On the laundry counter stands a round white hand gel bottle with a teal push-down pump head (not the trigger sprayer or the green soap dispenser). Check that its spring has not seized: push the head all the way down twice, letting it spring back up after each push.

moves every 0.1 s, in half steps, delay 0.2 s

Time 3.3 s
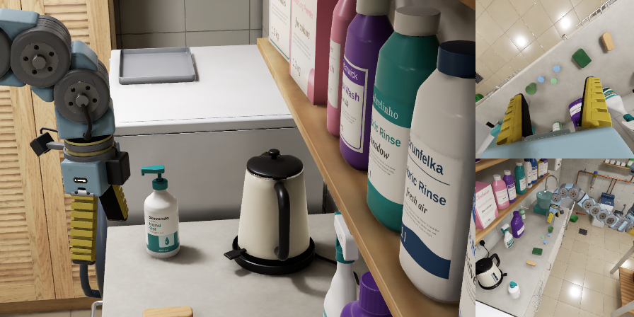C525 R452637486504600500522500598092e394583476

hold
B500503500
B500511500
B500522500
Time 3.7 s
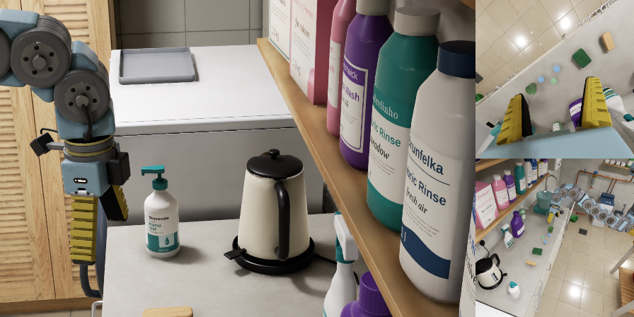C525 R452637486504600500522500598092e394582477

B500532500
B500542500
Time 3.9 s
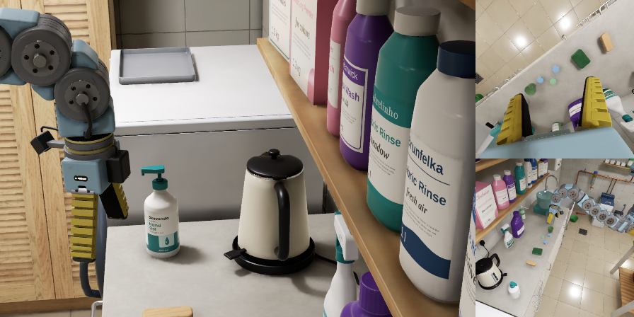C525 R451637490504600500522499598092e394582481

B501550500
B501557500
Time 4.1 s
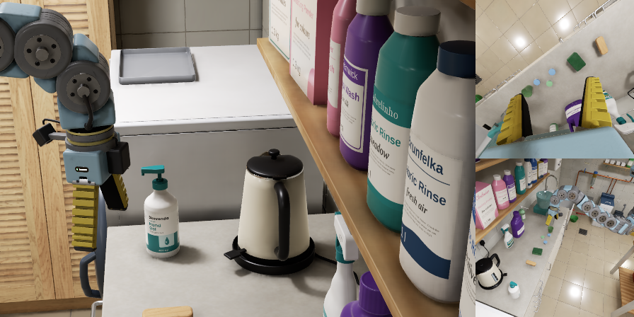C525 R450637499504600500522499598092e393582490

B500562500
B500565500
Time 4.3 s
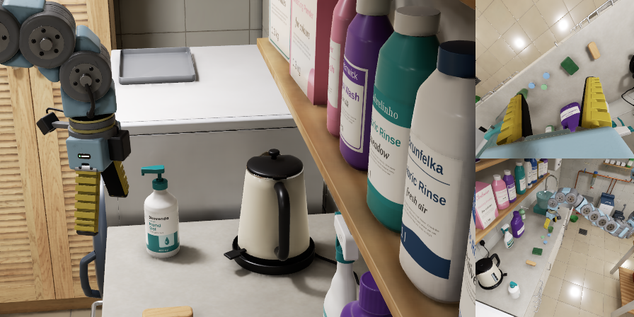C525 R449637511504600500522499598092e391582502

B500566500
B500566501
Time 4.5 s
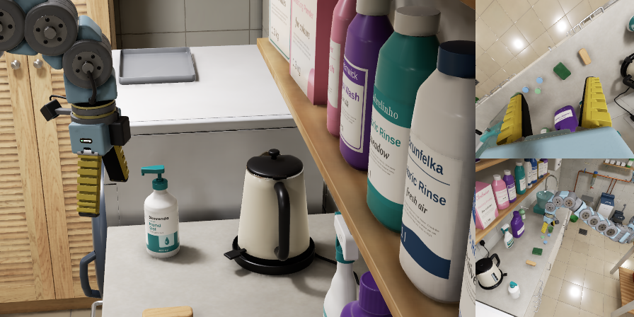C525 R447637526504600500522499598092e390582516

B501564501
B501560500
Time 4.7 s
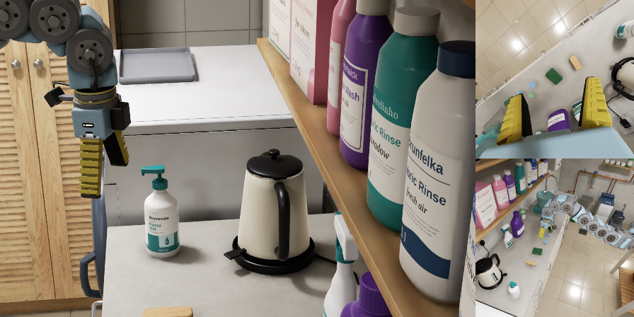C525 R445637540504600500522500598092e388582531

B500554500
B500547500
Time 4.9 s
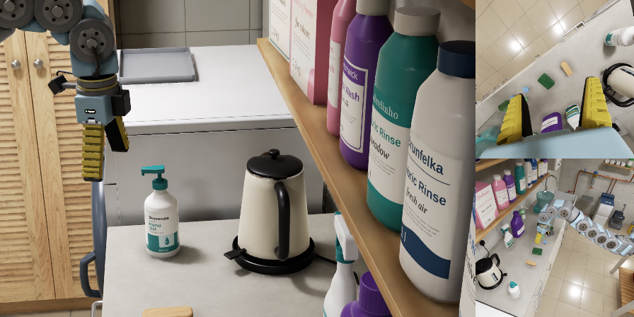C525 R444637554504600500522500598092e386582544

B500538500
B500528500
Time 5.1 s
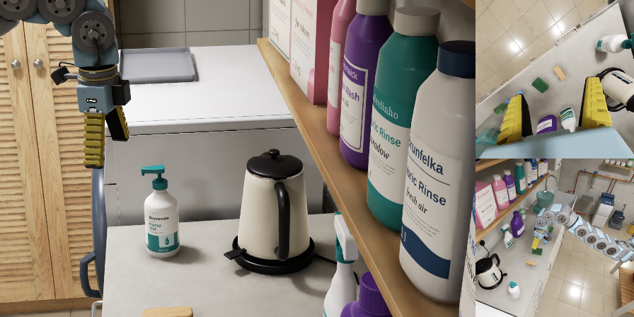C525 R442637567504600500522500598092e385582555

B500518500
B500508500
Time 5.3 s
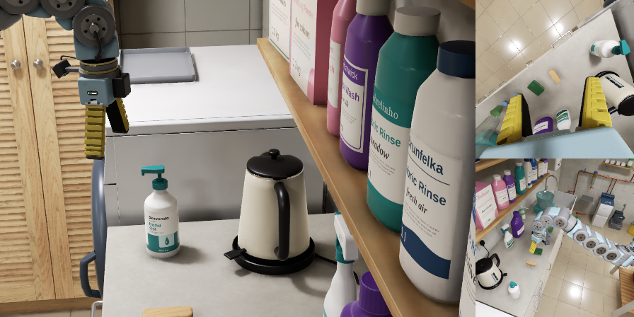C525 R441637571504600500522500598092e384582562

hold
hold
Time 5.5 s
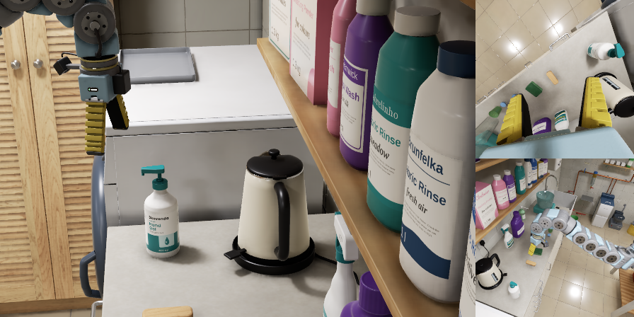C525 R441637574504600500522500598092e384582564

hold
hold
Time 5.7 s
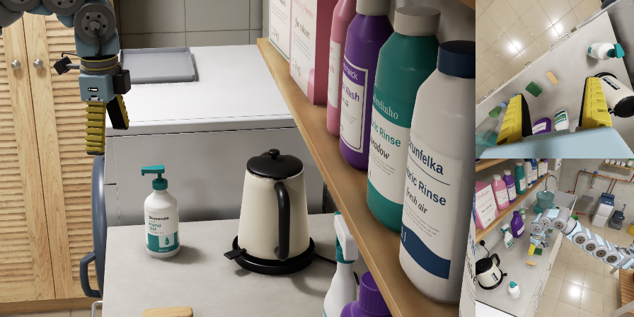C525 R441637573504600500522500598092e384582564

R503504508504510495460
R506508516507522488460
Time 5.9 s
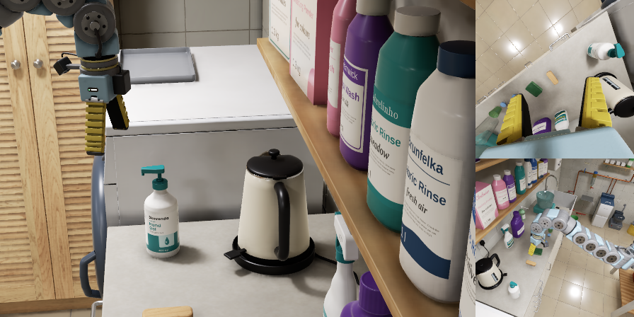C525 R441637573504600500522500598092e384582564

R507514524510532483460
R508518530514540481460
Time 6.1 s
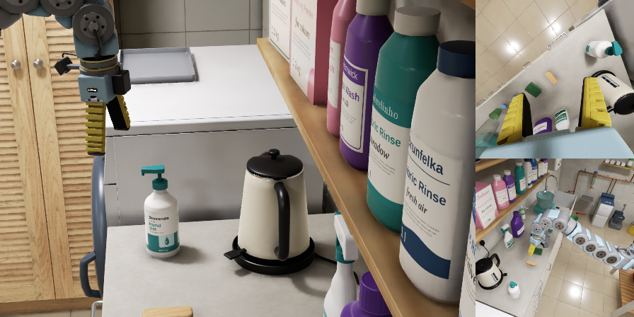C525 R442638575508600502530496595073e382585565

R508518533520546479460
R510520537524550482465
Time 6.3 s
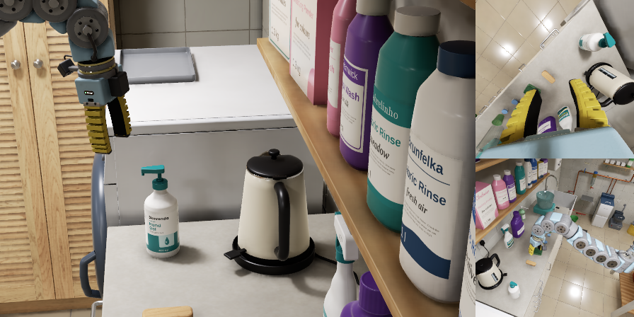C525 R443640578515599506543488590035e379591567

R511524538525550483500
R510520539529550485500
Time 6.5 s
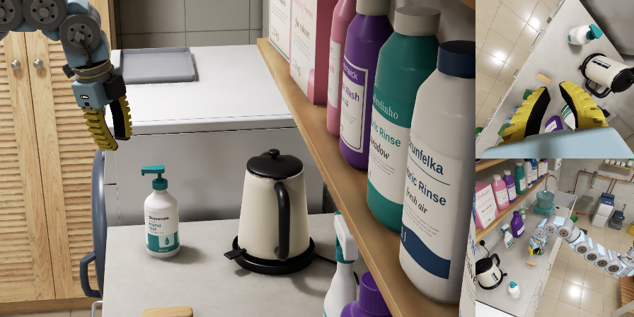C525 R444642582523597511558477578003e375595568

R508522540531550489500
R510520537532548490500
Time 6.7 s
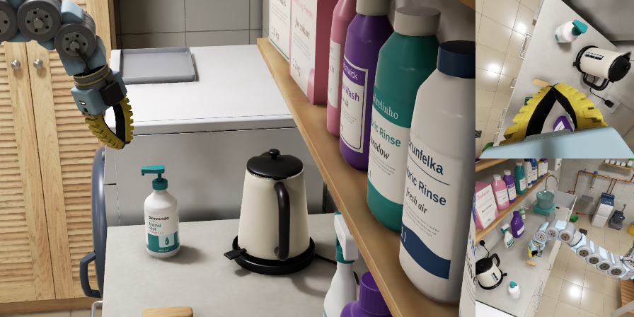C525 R445644586530594516570467564000e370598569

R508518533529540493500
R506514527524534496500
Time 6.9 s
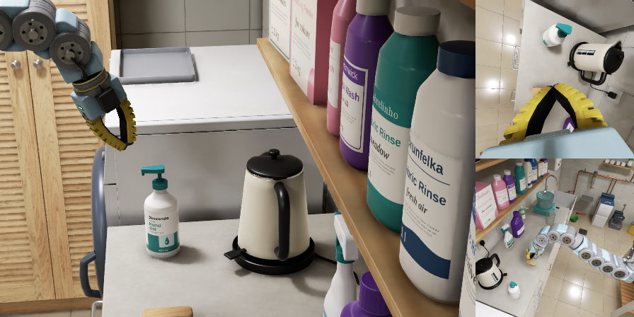C525 R446646591536591521579458545000e367599570

R508510526522530497500
R509516528526534499500e517592467
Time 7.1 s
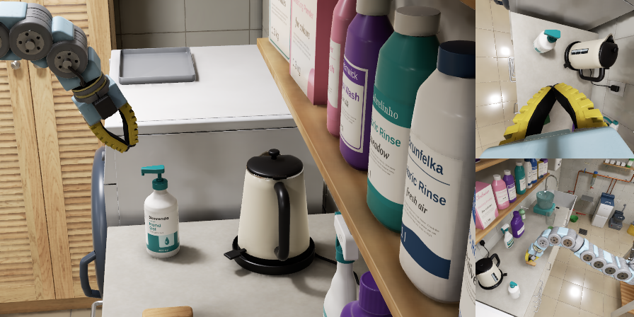C525 R447647594540588524583454531000e366603570

R510520537533540502500e516580470
R509528542539546508500e511568473
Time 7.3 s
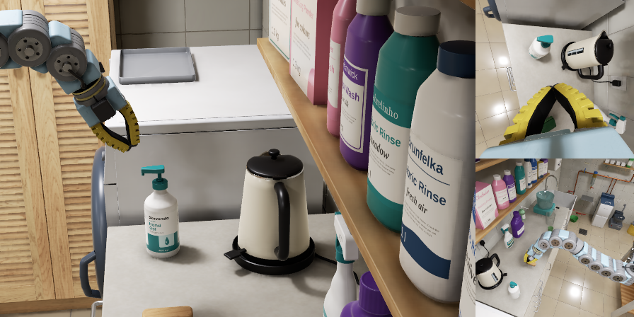C525 R448648596544586526586451517000e367612567

R509526545540544509500e509552484
R512522543539544512500e509542489
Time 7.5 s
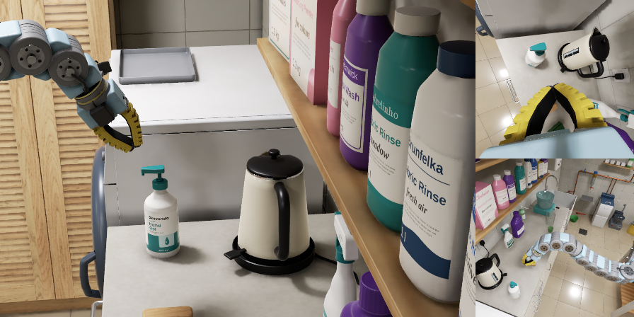C525 R449651601547583530588452495000e368619565

R512522540541544514500e513538494
R515522540539542515500e515536497
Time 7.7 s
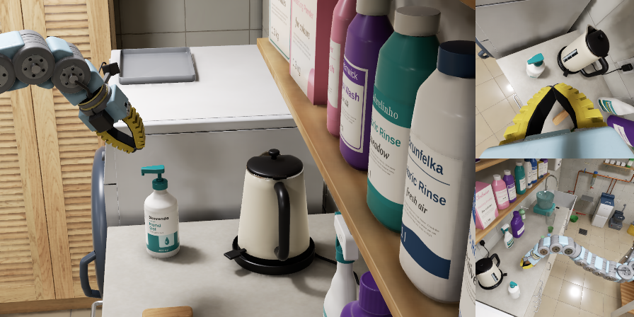C525 R450653606548581534587459474000e369623564

R515522540538542518500e519532504
R516520538535538520500e512516511
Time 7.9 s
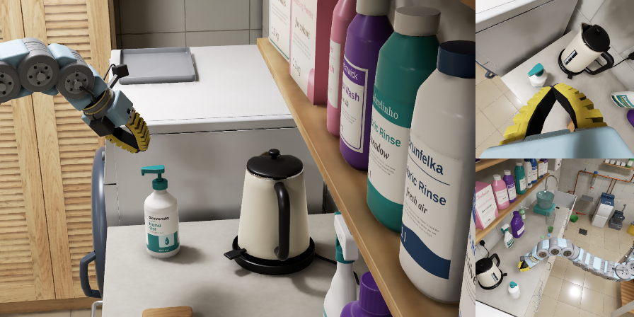C525 R451656610550578537583468455000e371627564

R515518533532536519500
R515512526527530518500
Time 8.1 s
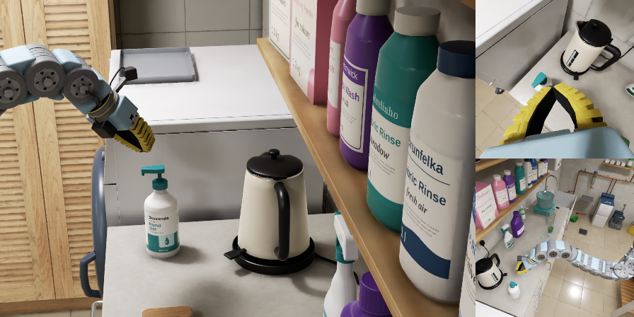C525 R453658614549577540578482440000e372629566

R511508519520522515500
R507506510510514508500
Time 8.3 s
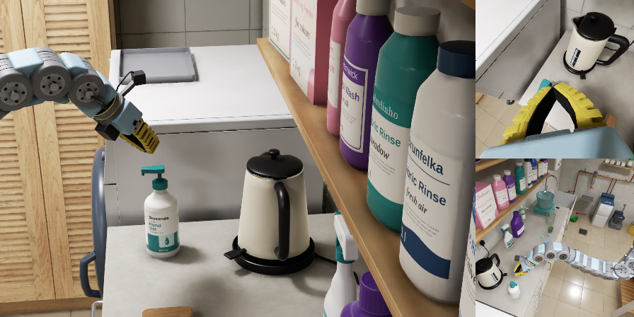C525 R455659618549576542571494430000e372627569

R499504506504506502500
hold
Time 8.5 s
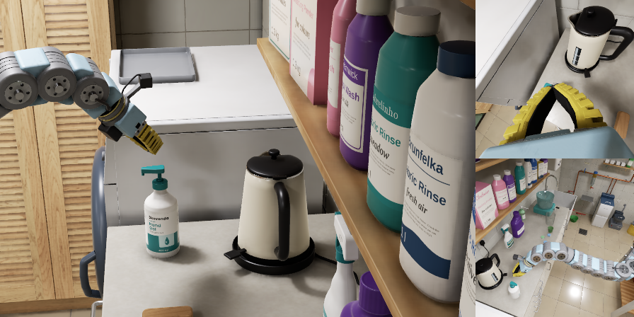C525 R456660619548576543567500426000e372625571

hold
R502500499
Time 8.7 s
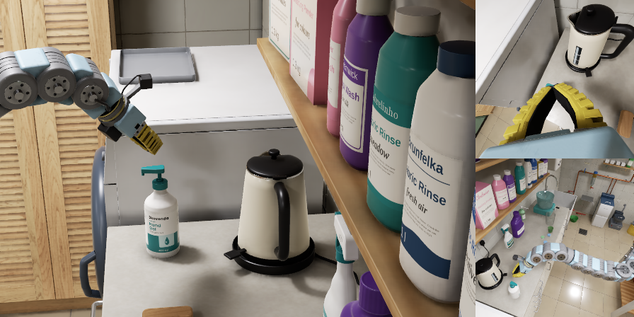C525 R455660619549576543566500425000e372625571

hold
R502500499
R502500499
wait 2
R503512515
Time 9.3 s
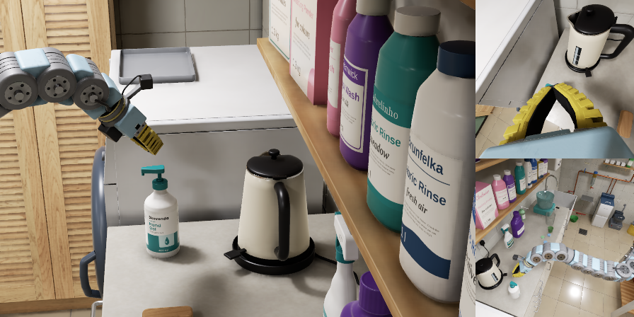C525 R456660619549576543566500425000e372625571

R504526531
R502534539
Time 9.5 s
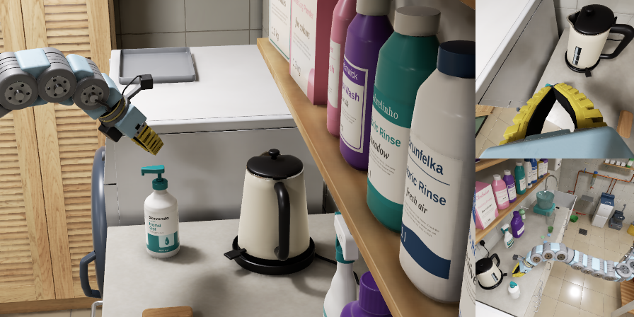C525 R456661620549576543566500425000e373625572

R505538535
R503538527
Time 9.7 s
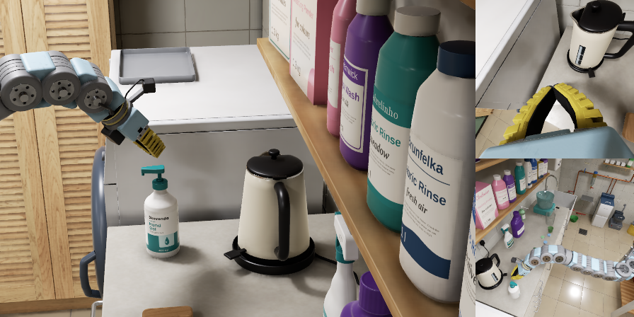C525 R456665624549576543566500425000e373626575

R501530516
R500516507
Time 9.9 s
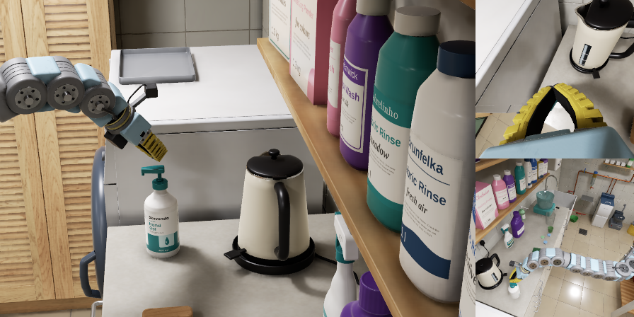C525 R457669627548576543566500425000e373627577

hold
hold
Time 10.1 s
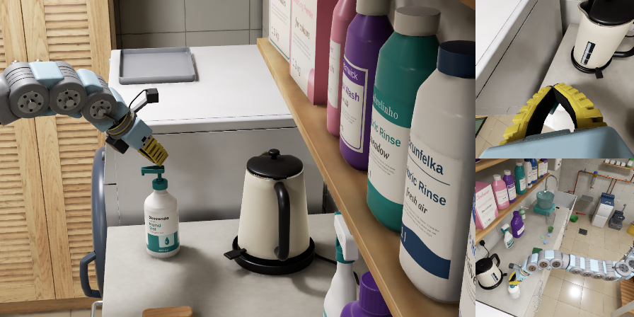C525 R457671628549576543566500425000e373628577

hold
hold
hold
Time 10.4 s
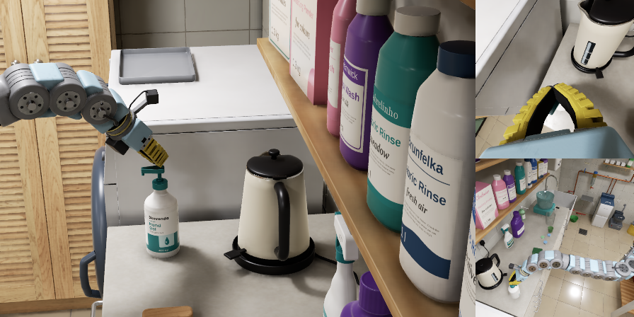C525 R457671628549576543566500425000e373628577

R500502500
R500508500
R500512500
R500512500
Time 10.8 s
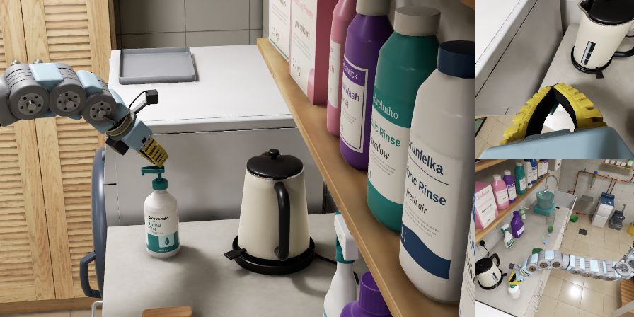C525 R457671628549576543566500425000e373629577

R500510500
R500510500
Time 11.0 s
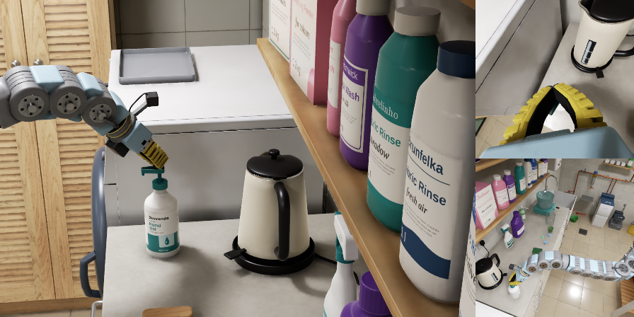C525 R457673628549576543566500425000e373630577

R500512500
R500514500
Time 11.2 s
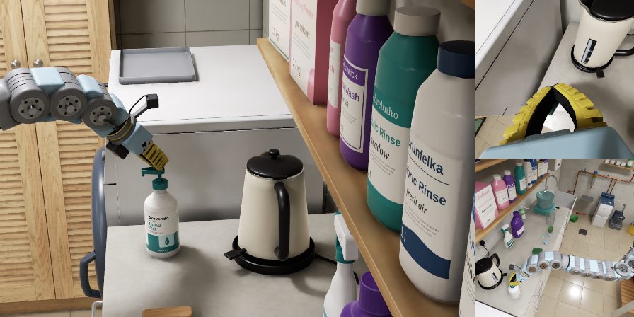C525 R457674628549576543566500425000e373630577

R500516500
R500518500
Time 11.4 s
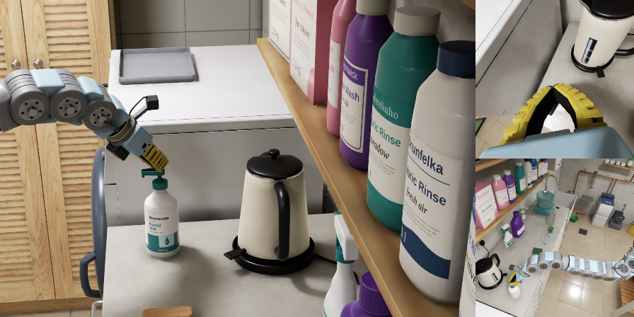C525 R457674628549576543566500425000e373631577

R500520500
R499520498
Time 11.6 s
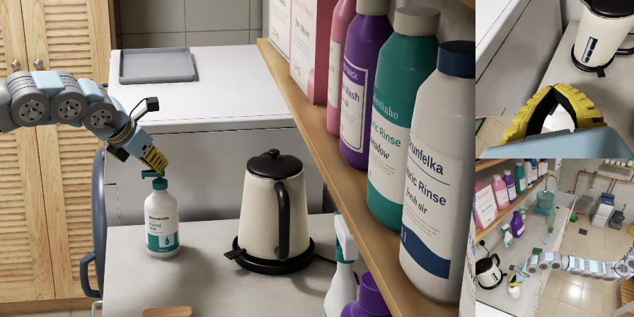C525 R457675628549576543566500425000e373631577

R499522498
R499526498
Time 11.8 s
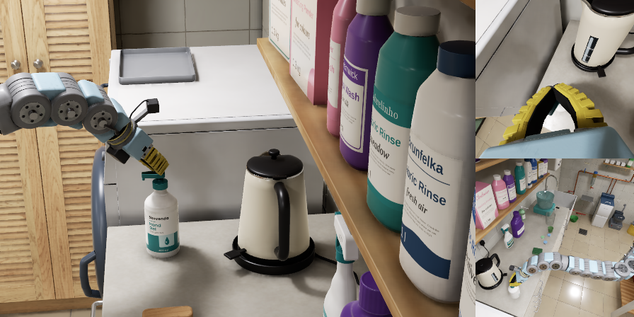C525 R457676628549576543566500425000e373632577

R496502498
R496502498
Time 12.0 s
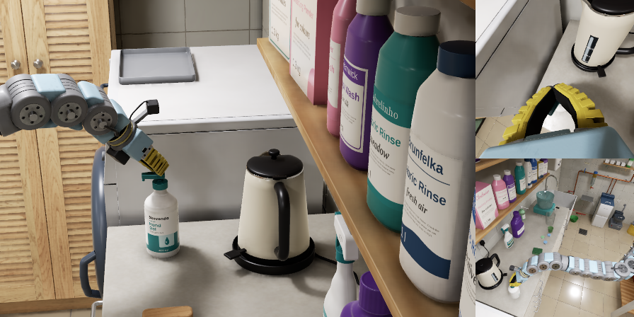C525 R457676628549576543566500425000e373633576

hold
hold
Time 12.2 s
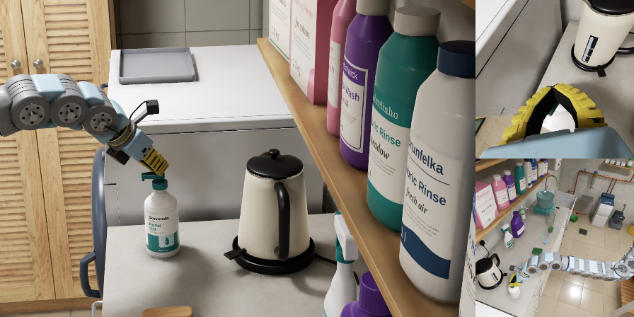C525 R457675628549576543566500425000e373632576

R499510498
hold
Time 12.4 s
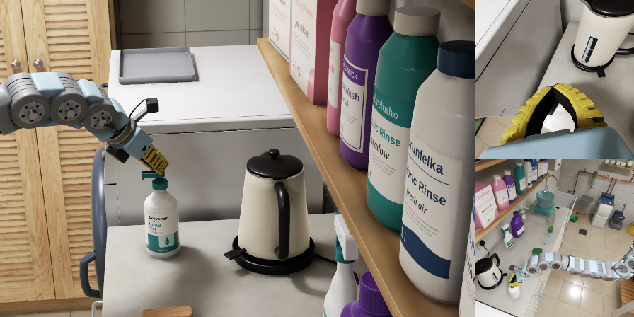C525 R457675628549576543566500425000e373632577

R499508498
R499490498
R499472498
R502476499
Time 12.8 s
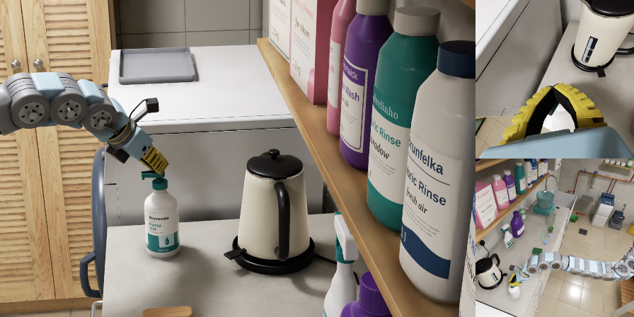C525 R457675628549576543566500425000e373631576

hold
R500498500
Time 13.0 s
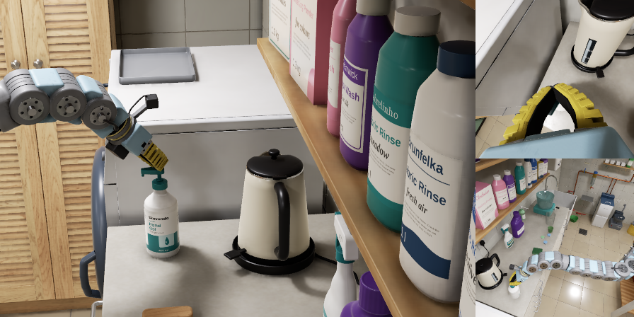C525 R457672628549576543566500425000e373629577

hold
hold
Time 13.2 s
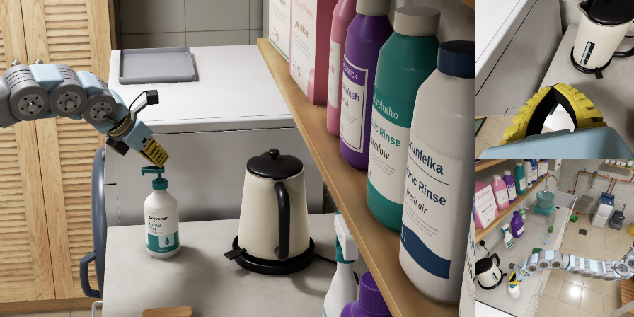C525 R457671628549576543566500425000e373629577

hold
R498500501
R498500504
hold
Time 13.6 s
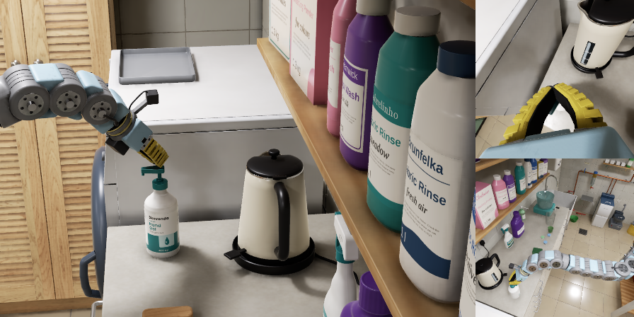C525 R457671628549576543566500425000e373629577

hold
hold
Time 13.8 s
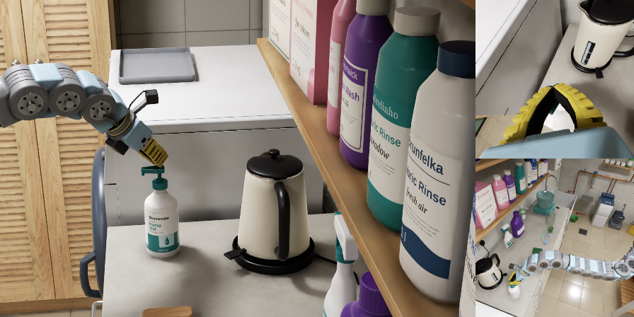C525 R457671629549576543566500425000e373629577

R500504500
R500508500
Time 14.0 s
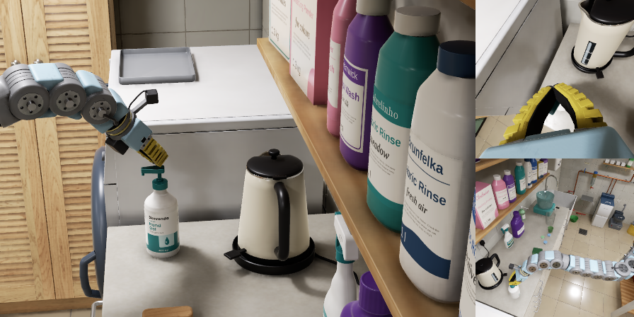C525 R457671628549576543566500425000e373629577

R500510500
R500510500
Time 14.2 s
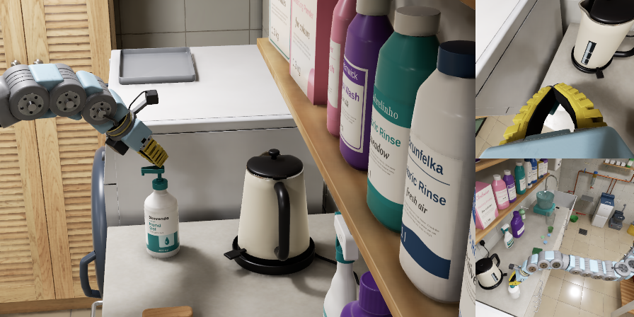C525 R457672628549576543566500425000e373629577

R500510500
R500512500
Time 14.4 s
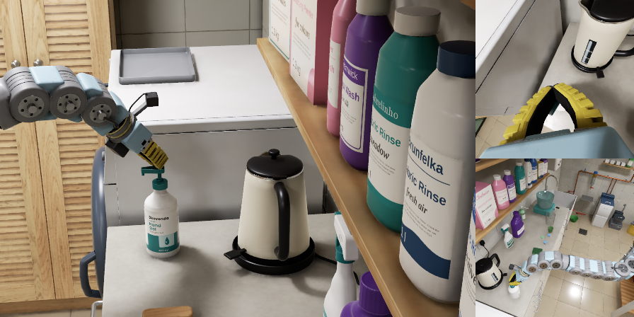C525 R457673628549576543566500425000e373630577

R500514500
R500514500
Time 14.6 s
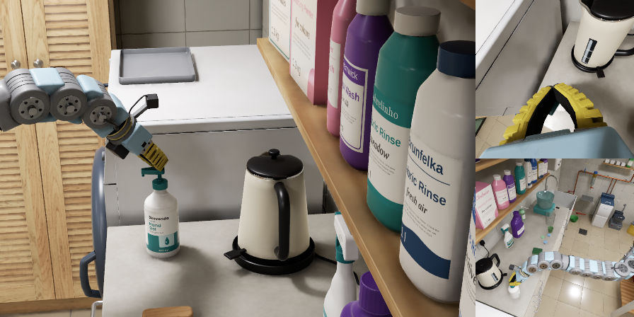C525 R457674628549576543566500425000e373631577

R499516498
R499518498
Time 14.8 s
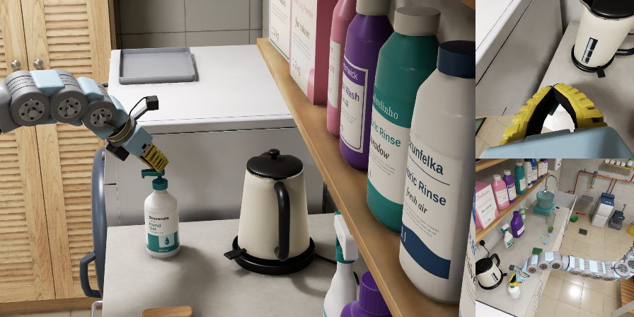C525 R457675628549576543566500425000e373631577

R500520500
R499522498
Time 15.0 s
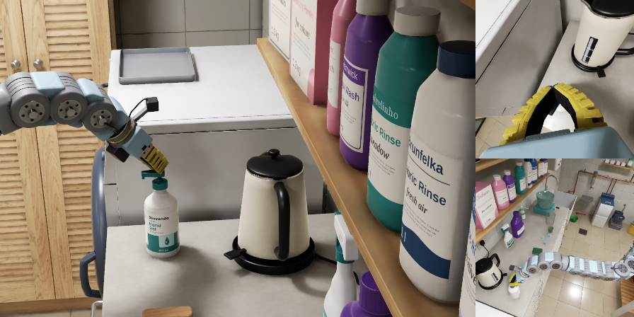C525 R457676628549576543566500425000e373632576

R499522498
R499526498
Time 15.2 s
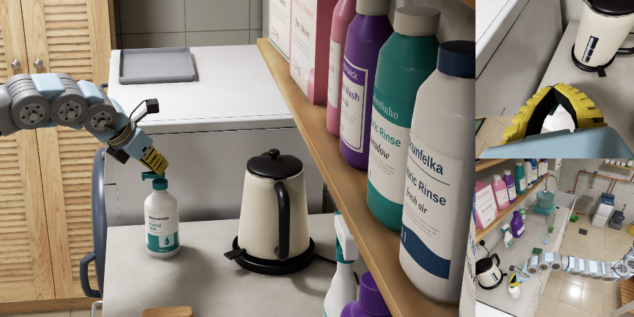C525 R457676628549576543566500425000e373633576

R497530499
R496502498
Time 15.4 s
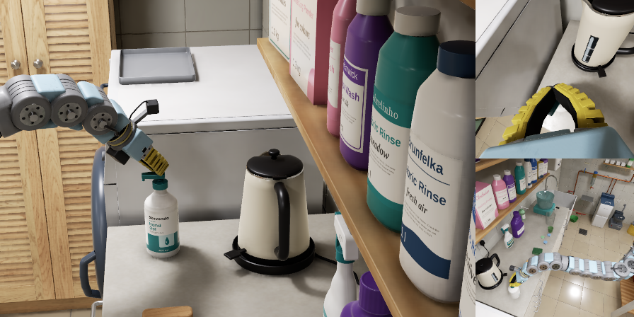C525 R457676629549575544566500425000e373633576

hold
hold
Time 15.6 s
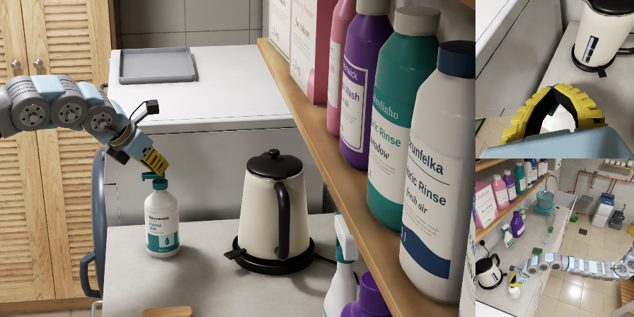C525 R457676628549576543566500425000e373633576

hold
hold
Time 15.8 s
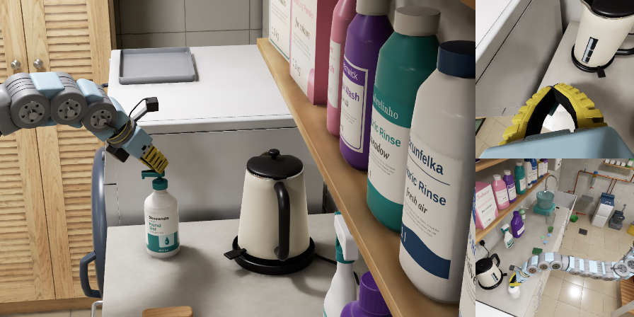C525 R457675628549576543566500425000e373633576

hold
R499490498
R499472498
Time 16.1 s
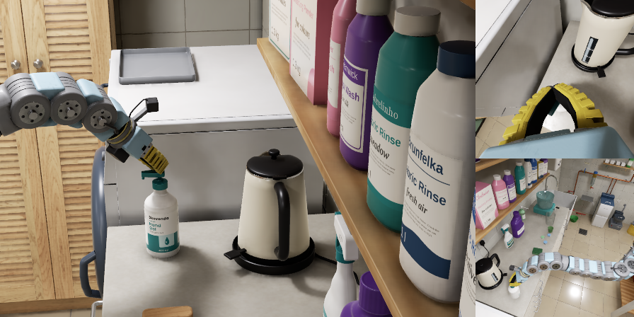C525 R457675628549576543566500425000e373633576

R500478500
hold
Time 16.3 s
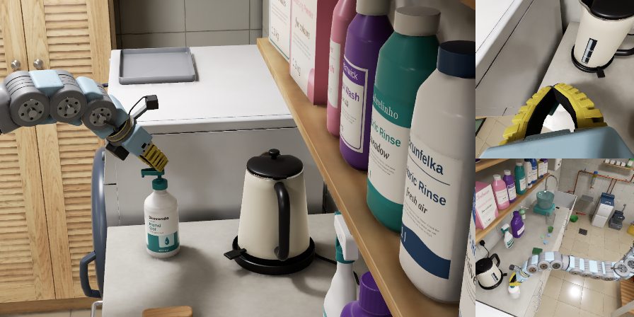C525 R457672628549576543566500425000e373631576

hold
hold
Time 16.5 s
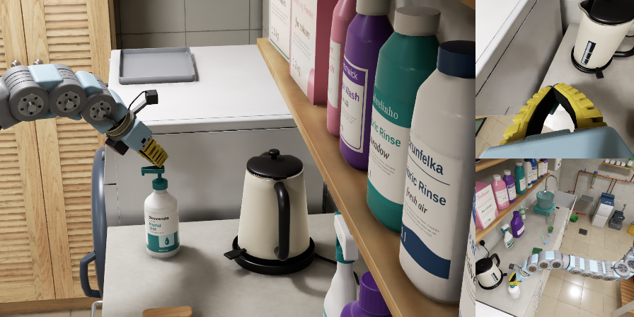C525 R457671628549576543566500425000e373630577

R489476491
R476454478500500500540
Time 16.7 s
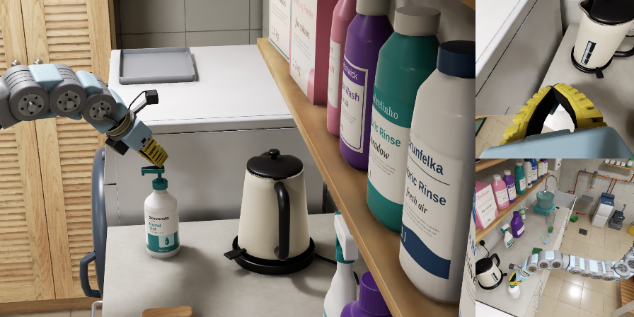C525 R457671628549576543566500425000e374630577

R461442464500500500540
R449444453500500500540e472498454
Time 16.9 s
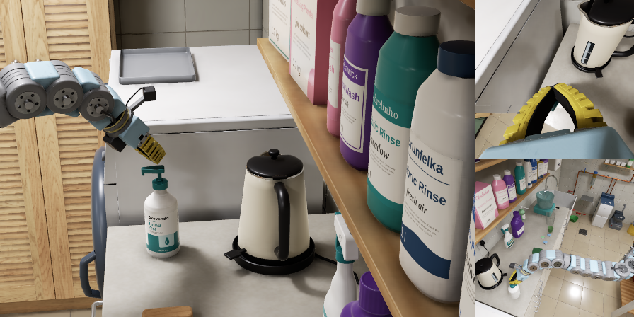C525 R454666626549576543566500425000e372630574

R450456454498500501540e474496450
R459468465499500503540e486500451
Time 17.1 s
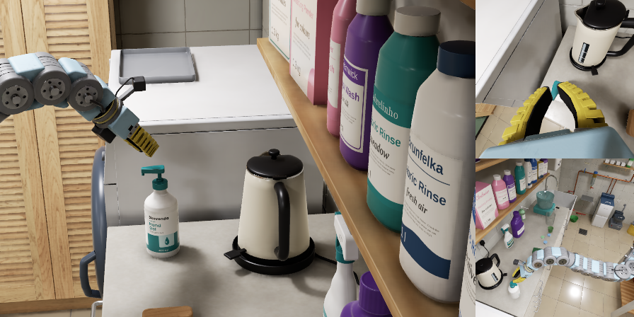C525 R448660621549576543566500425033e368630569

R464474469501500502539e503510440
R463476467e517516428
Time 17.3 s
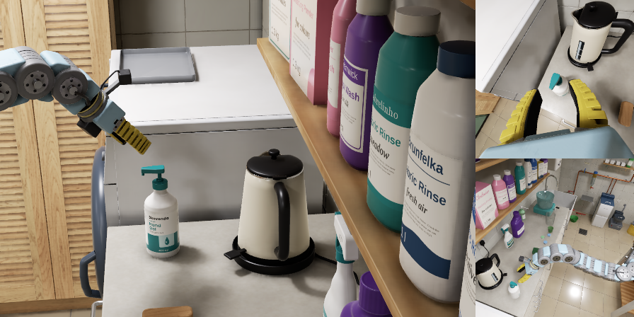C525 R444656617549576543566500425069e366630563

R460482462499498503500e522514422
R462488465e522510432
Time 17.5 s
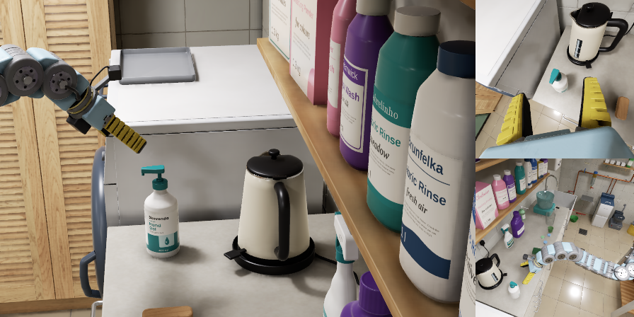C525 R440653613550575543565499424092e368632555

R478494478499498503500e513504462
R494500494
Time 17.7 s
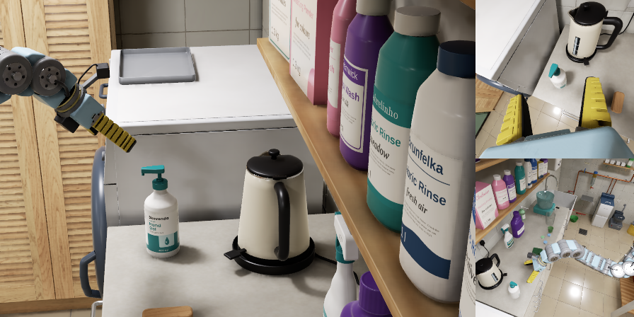C525 R435651609550575543566499425092e369633547

hold
hold
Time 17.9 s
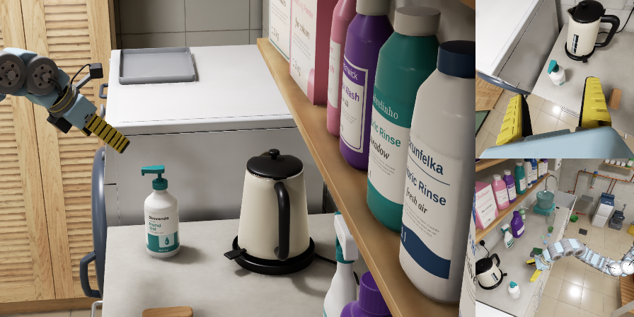C525 R434651609549576543566499425092e370634546

hold
hold
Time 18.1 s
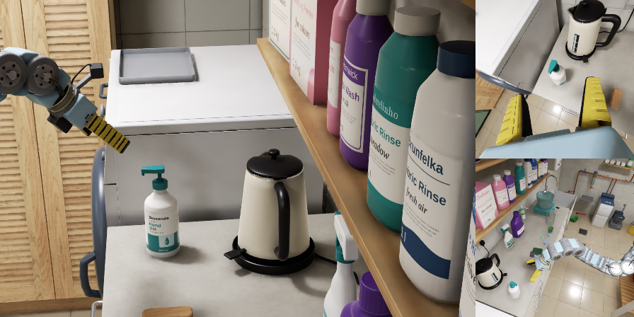C525 R434651609549576543566500425092e370634546

hold
hold
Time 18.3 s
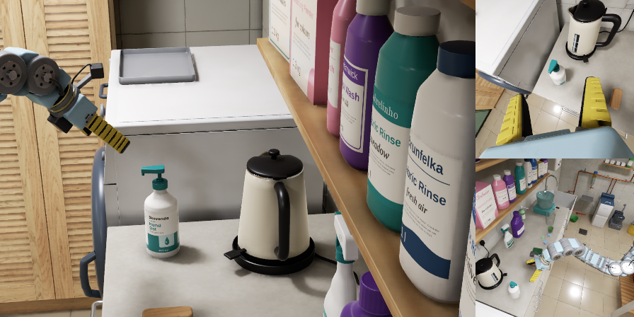C525 R434651608549576543566500425092e370634546

hold
hold
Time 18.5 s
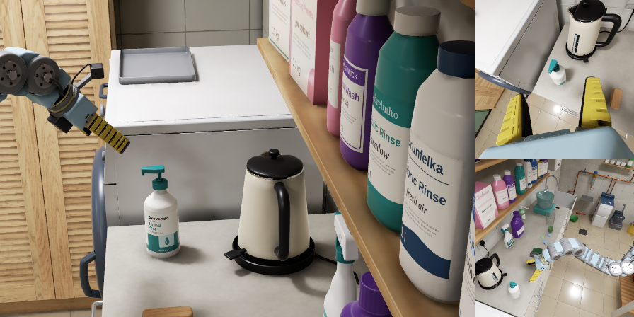C525 R434651608549576543566500425092e370634546

hold
hold
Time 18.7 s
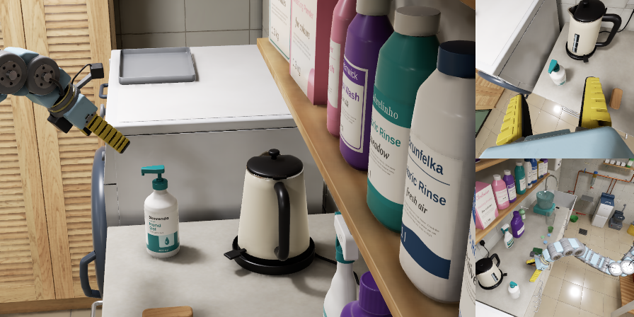C525 R434651609549576543566500425092e370634546

hold
hold
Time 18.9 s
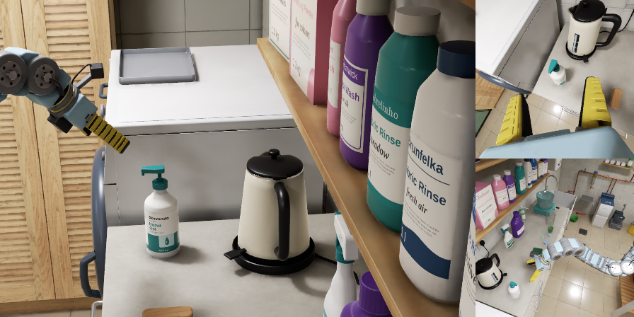C525 R434651609549576543566500425092e370634546

done
